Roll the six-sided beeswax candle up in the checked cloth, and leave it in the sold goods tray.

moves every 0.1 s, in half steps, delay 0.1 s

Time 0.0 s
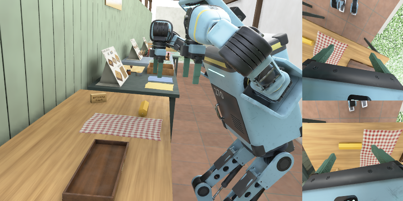C517 R511558559500600500515500401110e524515634 L539546478500600500516500401110e558511407

hold
B501498499
B504492498
B508484496
B512476493
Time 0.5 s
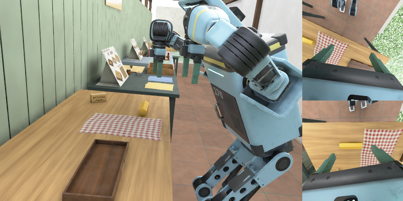C517 R510558561500600500515500401110e524515635 L538546480500600500516500401110e557511408

B514471492
B515470491
B515470491
B514472492
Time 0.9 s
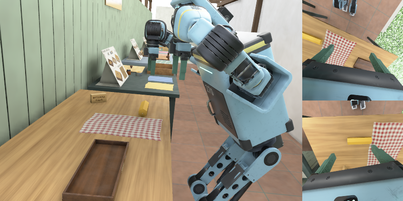C517 R501558578500600500512500401110e517515652 L527546496500600500513500401110e543511424

B512477494
B508483495
B504491497
hold
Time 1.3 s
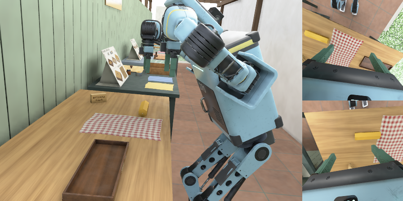C517 R497558587500600500510500401110e514515660 L521546505500600500512500401110e537511432

hold
hold
hold
hold
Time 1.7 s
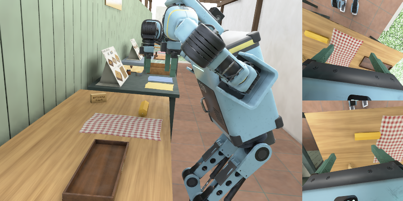C517 R497558586500600500510500401110e514515660 L522546504500600500512500401110e537511432

hold
hold
R500508492500516500496 L496508487500516500490
R500514485500532500491 L491518476500532500481
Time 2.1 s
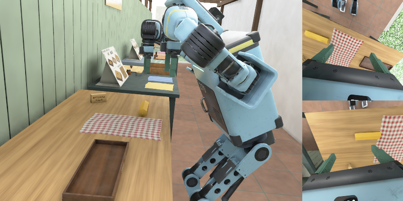C517 R497558586500600500509500400110e514515660 L521546504500600500510500401110e537511432

R499520482500538500500 L489524468500538500500
R498522480500538500496 L488526464500540500488
R500524479500538500500 L488526464500538500500
R500524479500538500496e491494484 L488528464500538500490
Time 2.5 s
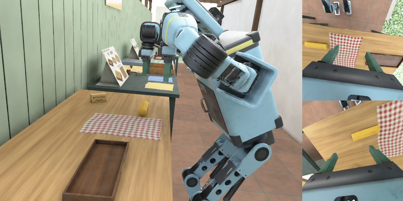C517 R497563582500600500480500402097e512515658 L519552497500600500481500402081e538518427

R500526479500536500500e491494484 L488528464500538500500
R500524479500536500496e488500480 L487530462500538500490
R500526479500538500500e489500482 L488530464500538500500
R498526480498538501495 L488530464500538500491
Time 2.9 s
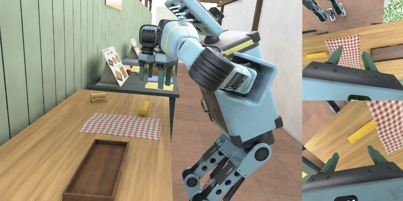C517 R497569578500600500453501412089e510515654 L516558489500600500453500412061e542525421

R498526480498536501500 L488530466501538502500
R499528482500536500496 L488532466501538502490
R499528482500538500500 L488532466498538501500e526518480
R499528482500538500496 L489532468498538501490
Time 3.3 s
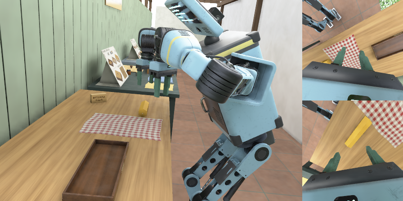C517 R497575573500600500427500432080e507516649 L514566480500600500427500431042e549533416

R499528484500536500500 L487532468500538500500
R501528483500536500500e490502480 L487536468500538500496
R499528484500538500500e493496481 L489536470501538502500
R499530484500538500500e491502484 L492536471501538502500
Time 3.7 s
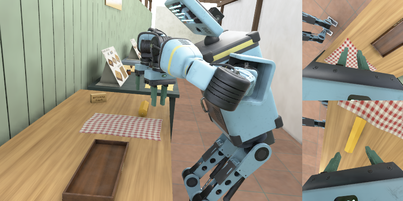C517 R497582569500600500411500455076e504516644 L511574473500600500410500455028e554537413

R500530485500538500500 L492538471500538500500
R500530485500536500497 L490538474500538500500
R499528488500536500497 L490538474499538502500
R499528490498538501500 L491538476499538502500
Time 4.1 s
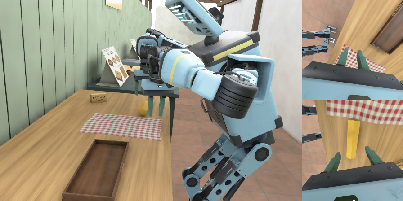C517 R497588566501600501402501479073e503517641 L510581468500600500402500480028e557541411

R500524492499538502500 L493534481500536500500
R500520494500534500500 L494530485500534500500
R501512496500520500500 L497518490500522500500
hold
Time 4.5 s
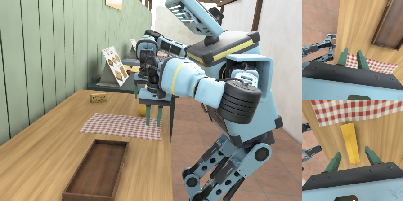C517 R497593564500600500400500505073e501519639 L508588463500600500400500506028e561544410

hold
R500498500500500500500
R500504500
R501530502e496508495
R503556503
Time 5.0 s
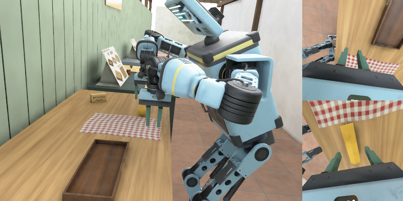C517 R497594564500600500400500506073e501520638 L508588463500600500400500507028e561544409

R502562501
R502558499
R500544500
R500532500
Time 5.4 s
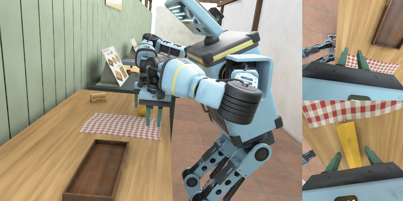C517 R497606565500600500400500506073e499526637 L508588463500600500400500507028e561544409

R500518500
hold
hold
R500500500500500500467
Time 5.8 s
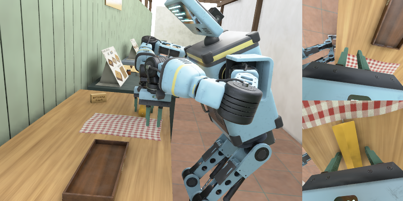C517 R497610565500600500400500506073e498528637 L508588463500600500400500507028e561544409

hold
hold
hold
hold
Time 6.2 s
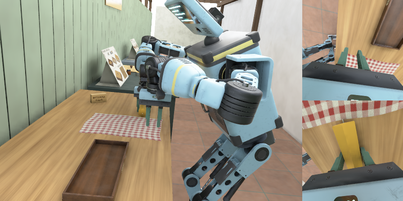C517 R497610565500600500400500506048e498528637 L508588463500600500400500507028e561544409

hold
R498468492500502500500
R492436479e505460488
R485428454
R478434431
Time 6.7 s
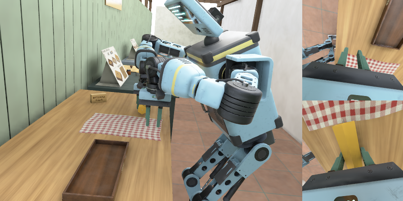C517 R496601562500600500400500507048e498522633 L508588464500600500400500507028e561544409

R472452416
R469468407500502500500
R468486403
R468498401
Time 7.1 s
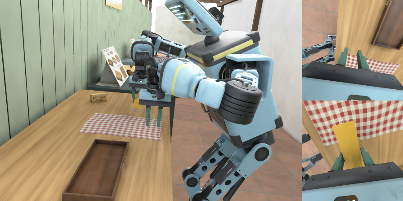C517 R491593545500600501400500508048e497521620 L508588463500600500400500507028e561544409

R468514403e501516400
R469526407
R473540418499502502500
R477550436
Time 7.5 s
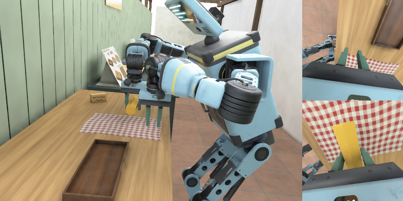C517 R484595524501600501400501508048e497525598 L508588463500600500400500507028e561544409

R486534466
R495512491
hold
hold
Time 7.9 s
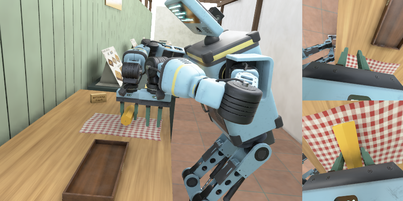C517 R481602515500600500400500509048e498531588 L508588463500600500400500507028e561544409

R499518502
R499536504
R501536504
R501524502500500500518
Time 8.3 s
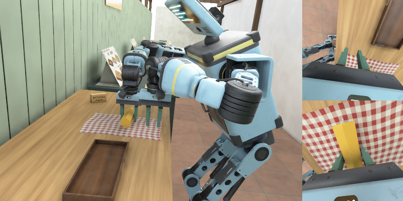C517 R481606516500600500400500509048e498533588 L508588463500600500400500507028e561544409

R500512500
hold
hold
hold
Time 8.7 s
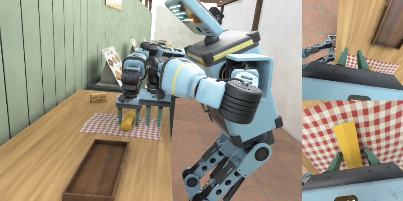C517 R481609516500600500400500509066e498535588 L508588463500600500400500507028e561544409

hold
R500478500 L506506521
R503454503 L512512542
R521440523 L517518551
R544442544500500500496 L518524555e470504513
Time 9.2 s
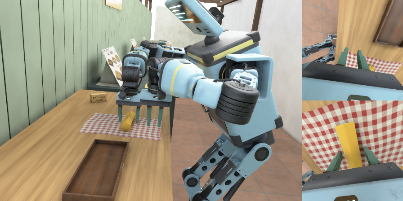C517 R481604516500600500400500509066e498532589 L509590468500600500400500507028e559544410

R564460550 L518532555
R581482552499500498482 L516538549
R588502548e500474544 L512544542
R588518546502500499480e501482527 L509548533
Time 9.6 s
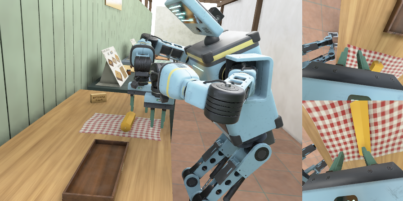C517 R497595527499600499400500509044e497522603 L513598481500600500400500507028e550548415

R582536541e499498517 L507544523
R574548535e496510509 L506538513
R555552526e496518499 L504532507
R534546515e496520493 L501524504
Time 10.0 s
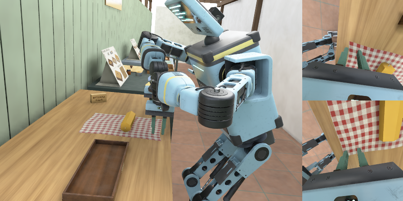C517 R514604536499600500400499509028e496523605 L515607485500600500400500507028e548552416

R516538506e496516493 L500518500
R507530502 L500516500
R502516501
hold
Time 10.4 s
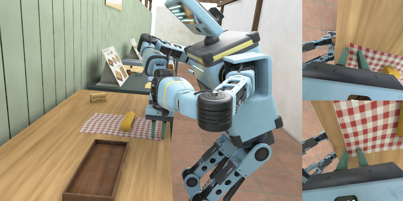C517 R517610537499600500400499509028e496525604 L515610486500600500400500507028e548554417

hold
R496510501501500498490 L494504500500500500490
R492506502499500498490 L490504501500500500490
R488504501500500500490 L488504501499500498490
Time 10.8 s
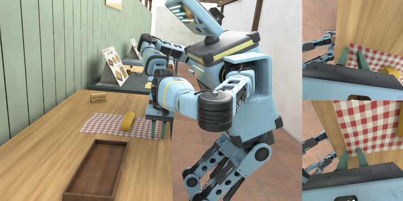C517 R517610537500600500400500509022e496525605 L515610486499600500400499507024e548554417

R488504501500500500491 L488504501499500498491
R488504501500500500494 L488504501500500500493
R488504501 L490504501
R492504502500500500495
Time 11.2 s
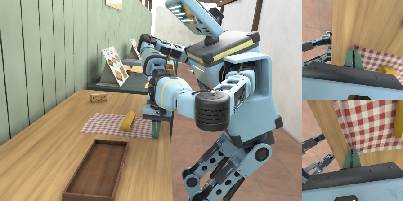C517 R514610537500600500400500509003e495525606 L512610486499600500400499507004e546554418

L496504499
R496504501
hold
L498504499502500499495
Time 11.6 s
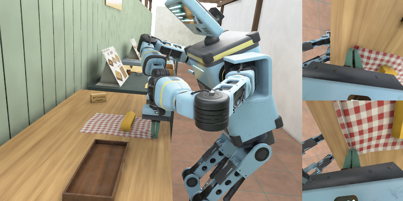C517 R514610537500600499400500509002e495525606 L512610486499600500400500507004e546554418

hold
R488482501 L489482499
R476450503 L477450500
R459432503 L459430503
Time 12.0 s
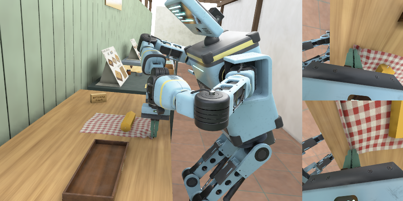C517 R512607537500600500400500509002e495525607 L510607486500600501400500507002e546553418

R443432506 L441430506
R427444506502500499500 L425442507e455468534
R415458508 L415458508
R407476508 L407478508
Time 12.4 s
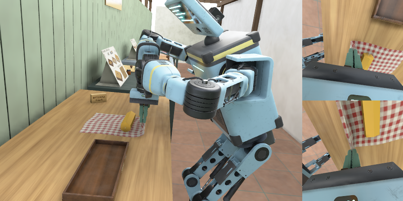C517 R496592539500600500400500509002e497519613 L493592487500600501400500507002e536546424

R405496508 L405498508
R411520509 L409518509
R421542508e491530492 L417540507
R445552503e493530490 L441554504e485514521
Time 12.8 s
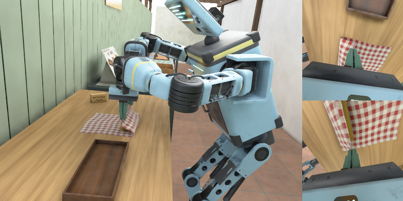C517 R479594541501600500400501509002e496523614 L476594489501600501400501507002e529546432

R471550502499500502518e493528491 L470554502499500502518e490518515
R489536499 L490536501
L498518501
R500502500 L500504500
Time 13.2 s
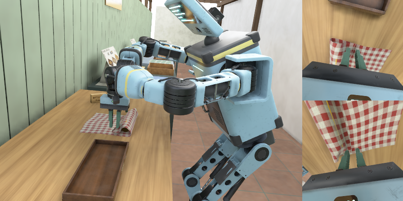C517 R472603541500600500400500509020e495529612 L469603489500600500400500507020e525550437

hold
hold
R500480521 L506472513500500500519
R498460544 L514446527501500502540
R499452563500500500500 L528446548501500510540
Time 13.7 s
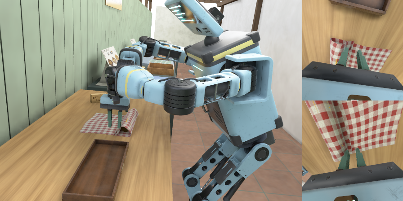C517 R472600544500600500400500509020e495526617 L470600491499600500400499507041e524548437

R503458570 L540466561502500520528
R504462572 L544492566501500525500
R506466573 L542514567503500524500e495508510
R509470574 L529538558503500524500e495518510
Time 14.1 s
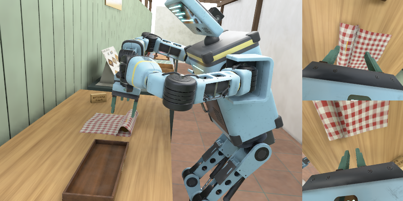C517 R473591559499600500400500509020e499521633 L479594504484599501402484507076e524548438

R509472576 L513552544503500524500e495528512
R508476571 L501550525
R507480560e527486552 L495538510501500504500
R506490536e516490527 L495522504
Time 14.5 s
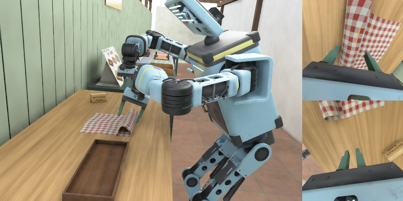C517 R475586574499600500400500509020e503520645 L481603512471596502404471507076e523552440

hold
L499500498
L499500498500500500461
hold
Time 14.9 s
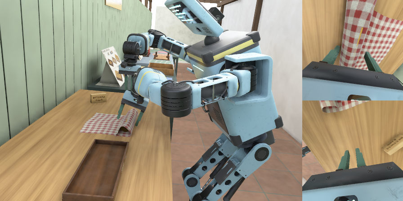C517 R475584578500600500400500509020e505518648 L480606513471596502405471507076e523554440

L500500500
hold
hold
hold
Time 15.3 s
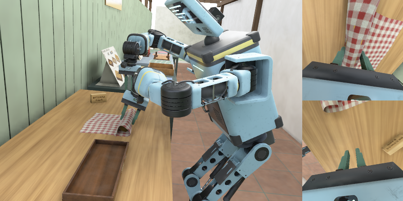C517 R475584578500600500400500509020e505518648 L480605513470595502405470507044e523554440

hold
L502502499499500498490
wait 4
L500502500498500486500
L500498500498500471500
L500498500496500466500
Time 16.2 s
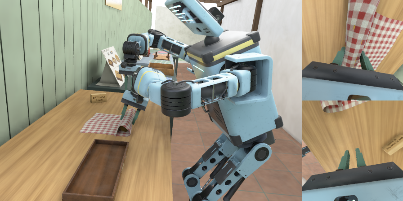C517 R475584578500600500400500509020e505518648 L480605513474597502404474507044e522553441

L500500500496500466500
L500500500496500466500
L500500500497500468500
L498500501497500468500
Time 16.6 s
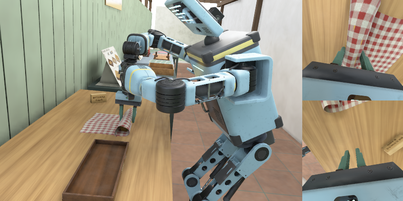C517 R475584578500600500400500509020e505518648 L480605512501600500400501507044e519553447

L496500501497500468500
L496502501497500468500
L496502501498500470522
L498500501499500482500
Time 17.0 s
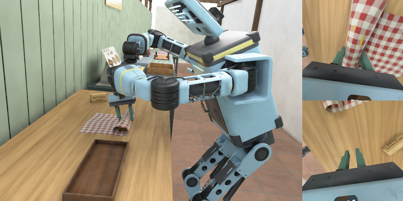C517 R475584578500600500400500509020e505518648 L480606513526596498404526507044e515554455

hold
hold
L498500501501500504500
L496500501502500514500e505490482
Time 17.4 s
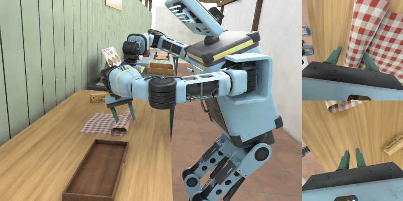C517 R475584578500600500400500509020e505518648 L480605513534594498406534507066e513554459

L496500499501500527505
L496500499501500533500
L494500500504500534506
L494502500504500534500
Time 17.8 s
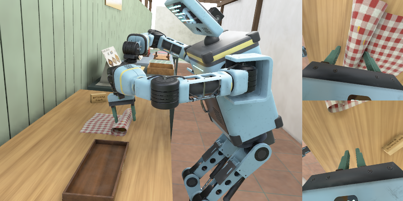C517 R475584578500600500400500509020e505518648 L479606513518598498402518507071e515552453

L494502500503500532500
L494500500503500532500
L494500500503500532505
L494500502503500532500
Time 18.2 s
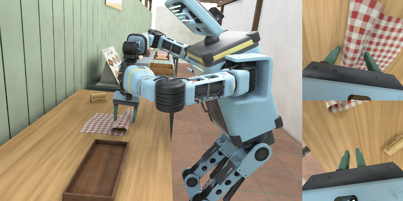C517 R475584578500600500400500509020e505518648 L477606513492600501401492507073e519552446

L494502502502500530500
L498502501502500520500
hold
hold
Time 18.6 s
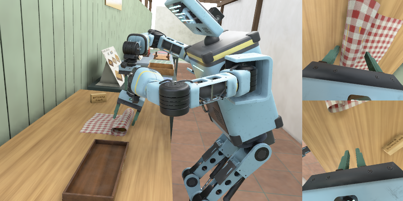C517 R475584578500600500400500509020e505518648 L476606513470596502405470507078e522554441

L498500501500500500460
L498500501500500500460
L500500500500500500467
Le498492501
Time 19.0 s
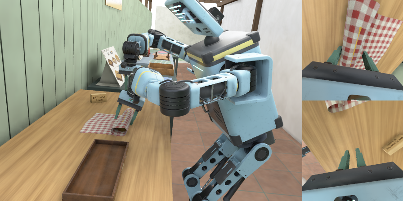C517 R475584578500600500400500509020e505518648 L476606513470595502405470507048e522554441

hold
hold
L500500500499500496500
L500498500498500484490
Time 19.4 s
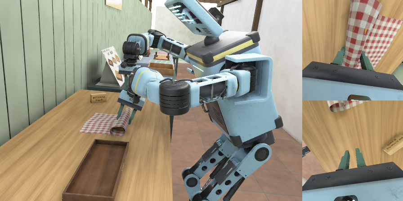C517 R475584578500600500400500509020e505518648 L476606513471596502405471507044e522553442

L498496501499500473500
L498496501497500468500
L498498501496500466500
L498498501497500468500
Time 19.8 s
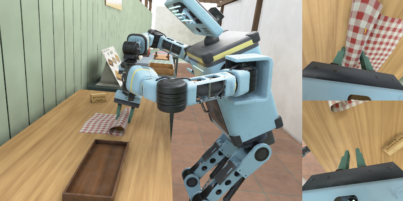C517 R475584578500600500400500509020e505518648 L476605513488599501401488507044e519552446

L498498501499500467500
L496500501499500467500
L496502501497500468500
L496502501497500468500
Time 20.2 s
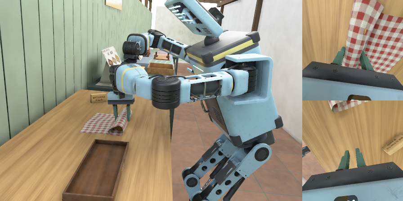C517 R475584578500600500400500509020e505518648 L475605513514599499401514507044e515552454

L496502501498500470522
L496502501497500482500
hold
hold
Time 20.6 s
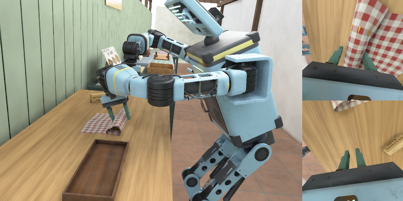C517 R475584578500600500400500509020e505518648 L474606513534594498406534507066e512553463

L499500498501500504500
L498500499502500514500e506490477
L496498499501500527505
L494498500503500532500
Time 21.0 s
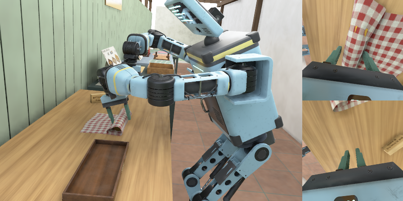C517 R475584578500600500400500509020e505518648 L474606513530595498405530507066e512552461

L494500502504500534506
L494502502504500534500
L494502500503500532503
L494500500503500532500
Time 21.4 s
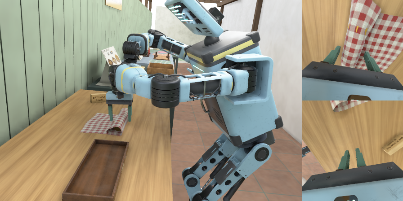C517 R475584578500600500400500509020e505518648 L473606513504600500400504507073e516551452

L496500499503500532500
L496502499503500532500
L494502502502500530500
L496500501501500518500
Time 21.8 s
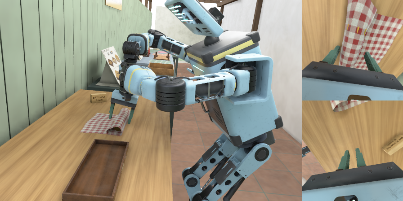C517 R475584578500600500400500509020e505518648 L472606513479598502403479507076e519552445

L500500500500500506503
L500500500
L500500500500500500460
L500500500500500500460
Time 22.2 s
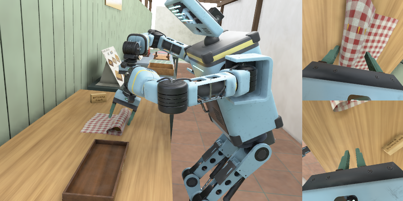C517 R475584578500600500400500509020e505518648 L471606513470596502405470507079e520552444

L500500500500500500460
L500500500500500500474
hold
hold
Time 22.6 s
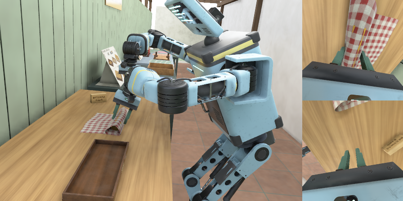C517 R475584578500600500400500509020e505518648 L471606513470595502405470507045e520552444

hold
hold
L498502499499500482490
L496498499498500465500e482486530
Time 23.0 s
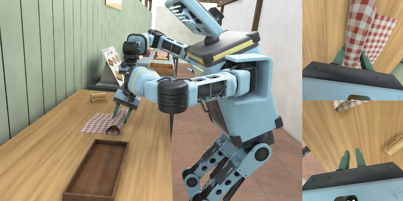C517 R476584578500600500400500509020e505518648 L471605513475597502403475507044e520552445

L496500501497500461500
L496500501497500461500
L496502501497500461500
L496502501496502464526
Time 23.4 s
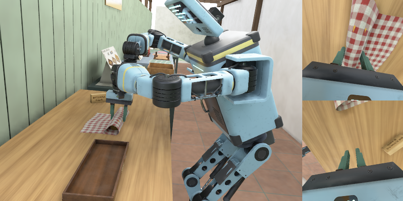C517 R475584578500600500400500509020e505518648 L470605513501600500400501507044e516550451

L498502501498502478500
hold
L500498500
L498498501499498504500
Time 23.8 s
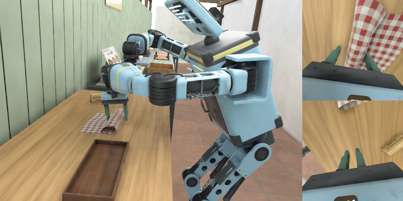C517 R475584578500600500400500509020e505518648 L470605513515599499401515508070e513551458

L494500502501498516500
L490500501502500530504
R500500500 L487500499503500539500
L487500499503500541500
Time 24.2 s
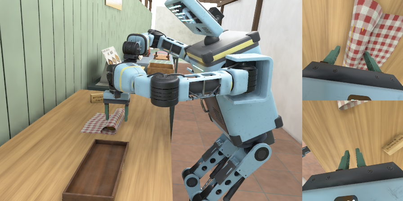C517 R475584578500600500400500509020e505518648 L468605514495600500400495507074e516551452

L488502501503500539500e517498464
L488504501504500534500e515498471
L492502500502500522500
L498500501502500508503
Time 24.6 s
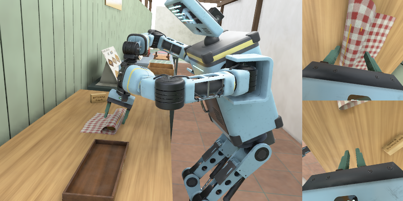C517 R475584578500600500400500509020e505519648 L466606514472596502404472507074e518551447

hold
L500500500500500500463
hold
hold
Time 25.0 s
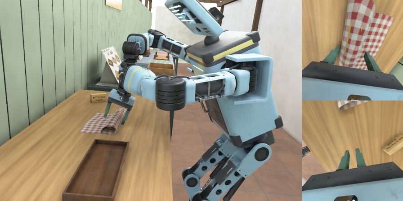C517 R475584578500600500400500509020e505518648 L465606514470595502405470507074e519551446

hold
hold
hold
L500502500499500496500
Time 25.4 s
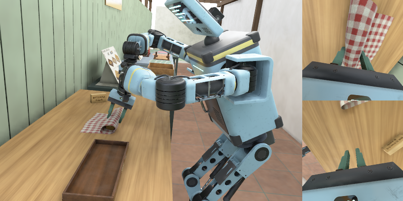C517 R475584578500600500400500509020e505518648 L465605514470595502405470507045e519551446

L498500499497500482500
L496498499497500468490
L496498501497500461500
L496498501498500463500
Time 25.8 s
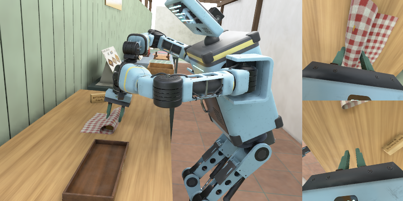C517 R475584578500600500400500509020e505518648 L465605514491600501401491507044e516550452

L496500501498500463500
L496502501496500466526
L496502501498500478500
L498500501
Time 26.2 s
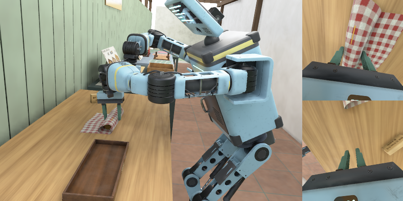C517 R475584578500600500400500509020e505518648 L464605514514599499401514507059e512550461

hold
L500498500499500504500
L494500500501500516500
L490500501502500530500
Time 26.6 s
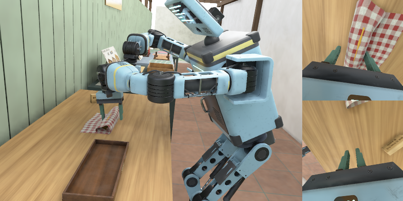C517 R475584578500600500400500509020e505518648 L463605514509600499401509507070e512550460

L487500499502500537500
L487500499503500539504e517496458
L488502501505500538500e518498460
L488502501504500536500
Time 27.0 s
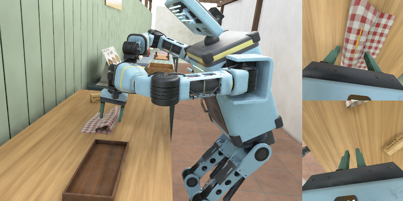C517 R475584578500600500400500509020e505518648 L461605514484599501402484507074e515550454

L494504502502500522500
L498502501
hold
L500500500500500500463
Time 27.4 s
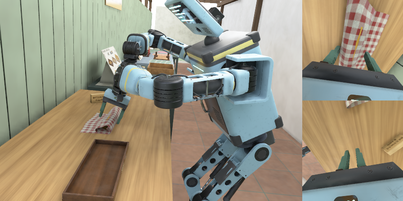C517 R475584578500600500400500509020e505518648 L460606514471596502405471507074e517550449

hold
hold
hold
hold
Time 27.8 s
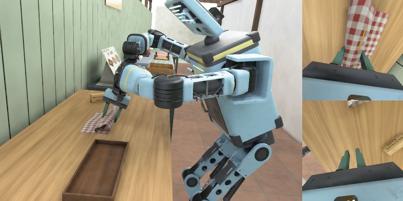C517 R475584578500600500400500509020e505518648 L460605514470595502405470507045e517550449

hold
L498502499499500496500
L496500499497500482490
L496500499497500468500
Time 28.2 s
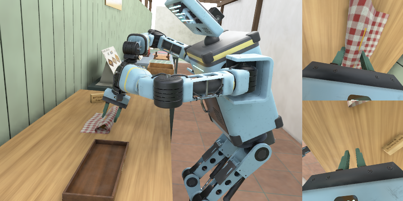C517 R475584578500600500400500509020e505518648 L460605514473596502404473507045e517550449

L494500502498500463500
L494500502497500461500
L496502501495500462500
L496502501496500466525
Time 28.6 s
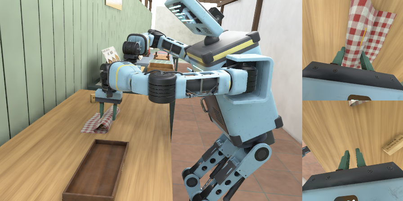C517 R475584578500600500400500509020e505518648 L458605514505600500400505507045e511549463

L496502501498500480500
hold
hold
L500500500499500502500
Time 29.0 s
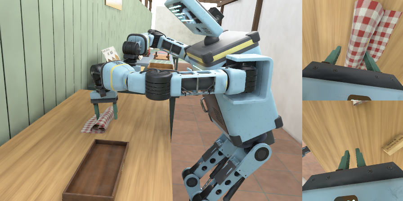C517 R475584578500600500400500509020e505518648 L458605514515599499401515507070e510549468

L494500500501500516500
L490498501503500532500
L489498499505500538500e516494446
L487502499505500538503e515494452
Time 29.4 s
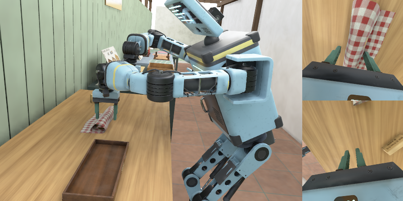C517 R475584578500600500400500509020e505518648 L456605514499600500400499507070e511549463

L486502502503500539500
L488502501504500536500
L494500502502500522500
hold
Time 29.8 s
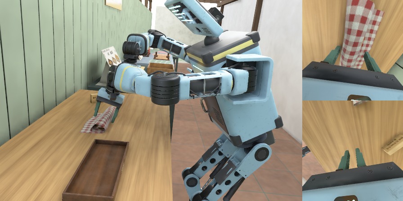C517 R475584578500600500400500509020e505518648 L454605515471596502405471507073e515549452

hold
L500502500499500498464
hold
hold
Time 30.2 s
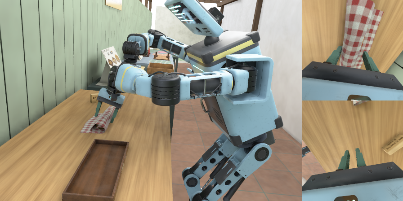C517 R475584578500600500400500509020e505518648 L454606515471596502405471507057e515549452

hold
L500502500
hold
hold
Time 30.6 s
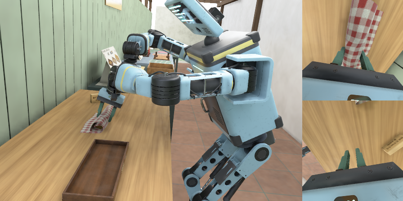C517 R475584578500600500400500509020e505518648 L454605515471596502405471507045e515549453

L498500499499500484490
L496498499497500468500
L492498500497500461500
L494500502497500461500
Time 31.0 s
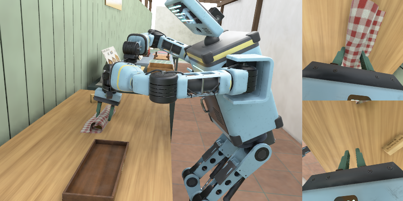C517 R475584578500600500400500509020e505518648 L453605515487599501401487507045e513549457

L494500502496500464500
L494500502496500466526
L496500501498500478500
hold
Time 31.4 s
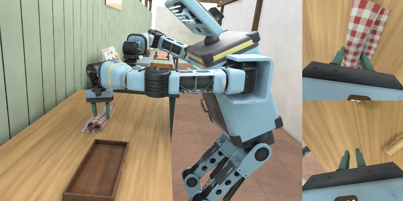C517 R475584578500600500400500509020e505518648 L452605515514599499401514507054e509548473

hold
L499500498499500504500
L494500500501500518500
L490500501503500532500
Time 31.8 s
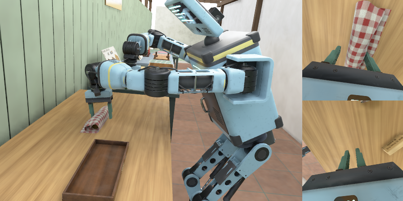C517 R475584578500600500400500509020e505518648 L451605515512599499401512507071e509548475

L489500499504500536500e515496437
L487500499505500538500e515496444
L486500502503500539500
L490504501504498534500
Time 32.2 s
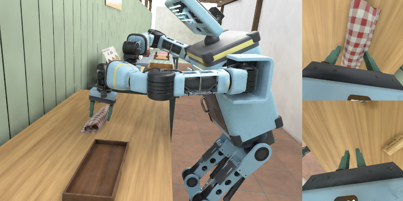C517 R475584578500600500400500509020e505518648 L449605515484599501402484508071e512548462

L494502500502500522500
L498502499
hold
L501500502502500499467
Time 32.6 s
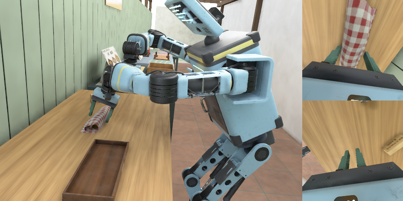C517 R475584578500600500400500509020e505518648 L448606515471596502405471507071e514549456

L500500500
hold
hold
hold
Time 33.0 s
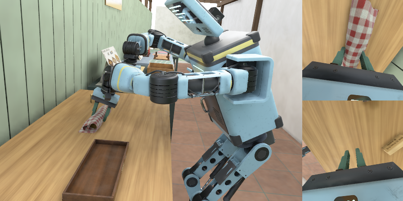C517 R475584578500600500400500509020e505518648 L448605515471596503405471507045e514549456

hold
hold
L500500500500500500490
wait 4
L502474491
L504446476
L505434453500498500500
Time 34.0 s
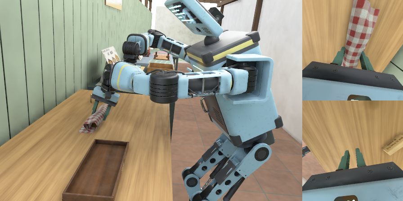C517 R475584578500600500400500509020e505518648 L448602513471596503405471507044e514548455

L512440432
L512452420e532472439
L513464413e535478440
L512474409e541488438
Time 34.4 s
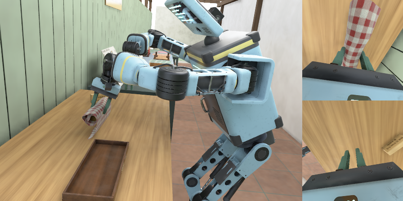C517 R475584578500600500400500509020e505518648 L450590498471596502405471506044e519542445

L512480405500498500500e545492439
L512486405
L512486405
L514494404
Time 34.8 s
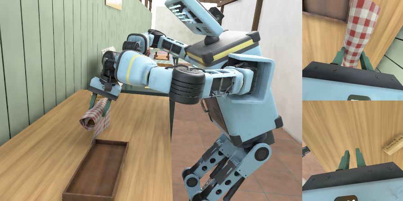C517 R475584578500600500400500509020e505518648 L453586477471596502404471506044e529540432

L514494402
L514498404498498501500
L512500405e544498465
L512502405e546496466
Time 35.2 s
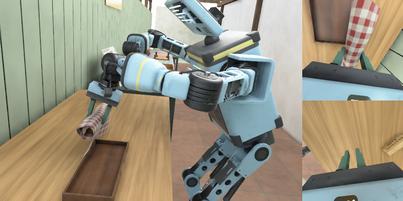C517 R475584578500600500400500509020e505518648 L457586456471596501404471505044e539541422

L512504405e542502471
L514508404500498500500e542504473
L513510407e536504479
L512512411e532506482
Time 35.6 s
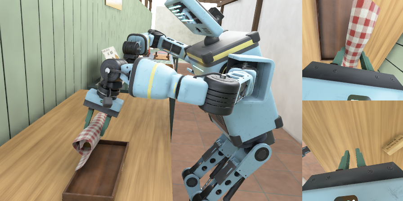C517 R475584578500600500400500509020e505518648 L460587435471596501404471504044e548541415

L510512424501498502500e527506486
L508510454e516504491
hold
L500498500
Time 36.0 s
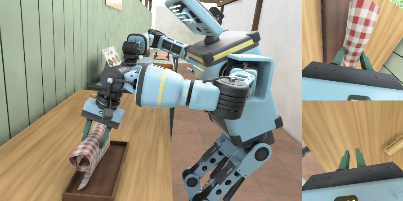C517 R475584578500600500400500509020e505518648 L462590422471596501404471504044e554542413

hold
hold
hold
L508524500
L516548499
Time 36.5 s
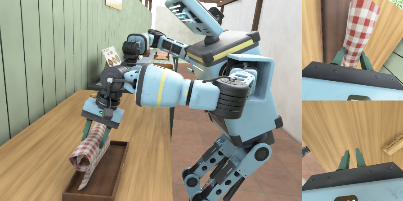C517 R475584578500600500400500509020e505518648 L462590422471596501404471504044e554542413

L527556499
L531550499
L535540498
L530524498501500498500
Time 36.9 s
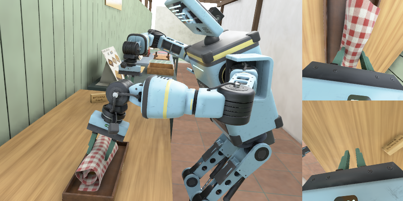C517 R475584578500600500400500509020e505518648 L467601422471596501404471504044e559546410

L516510499499500484500
L500500500497502468500
L492498502497502461500
L492498502497500461500
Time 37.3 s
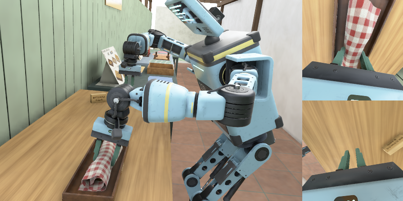C517 R475584578500600500400500509020e505518648 L471604421482598501402482504044e556547412

L494498502497500461500e426490548
L494500500498500465520
L496500501498500478500
hold
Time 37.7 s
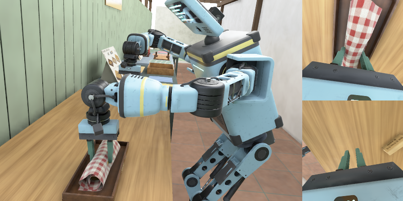C517 R475584578500600500400500509020e505518648 L469604422511599500401511504048e539545422

hold
hold
hold
hold
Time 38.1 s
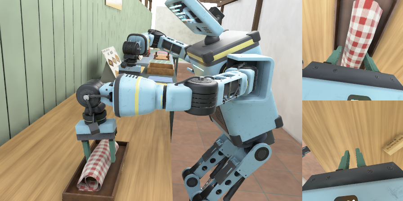C517 R475584578500600500400500509020e505518648 L470604422515599499401515504065e538545423

L496466499
L496432499
L496412501
L501406502
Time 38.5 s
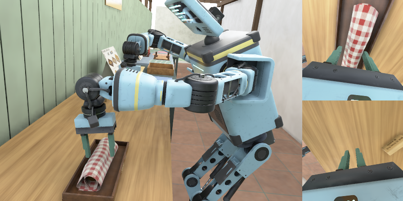C517 R475584578500600500400500509020e505518648 L469597422515599499401515504064e537542423

L502402501e499454504
L506408498e497454505
L506444498
hold
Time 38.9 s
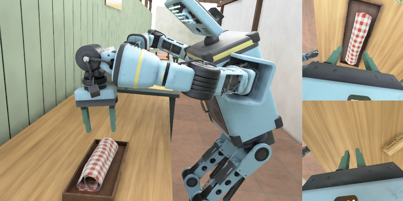C517 R475584578500600500400500509020e505519648 L469576422515599499401515504064e537533424

hold
hold
hold
hold
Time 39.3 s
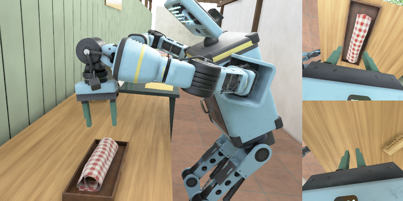C517 R475584578500600500400500509020e505519648 L469574422515599499401515504064e537532425

hold
hold
hold
hold
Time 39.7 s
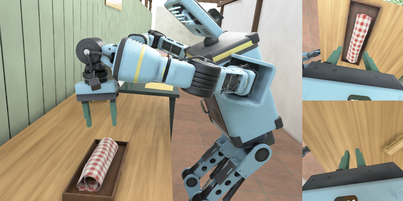C517 R475584578500600500400500509020e505519648 L469574422515599499401515504064e537532425

hold
hold
hold
hold
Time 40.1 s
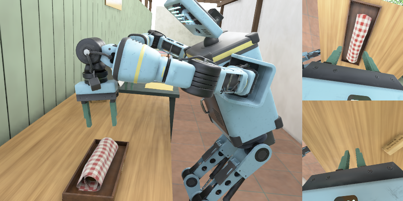C517 R475584578500600500400500509020e505519648 L469574422515599499401515504064e537532425

done
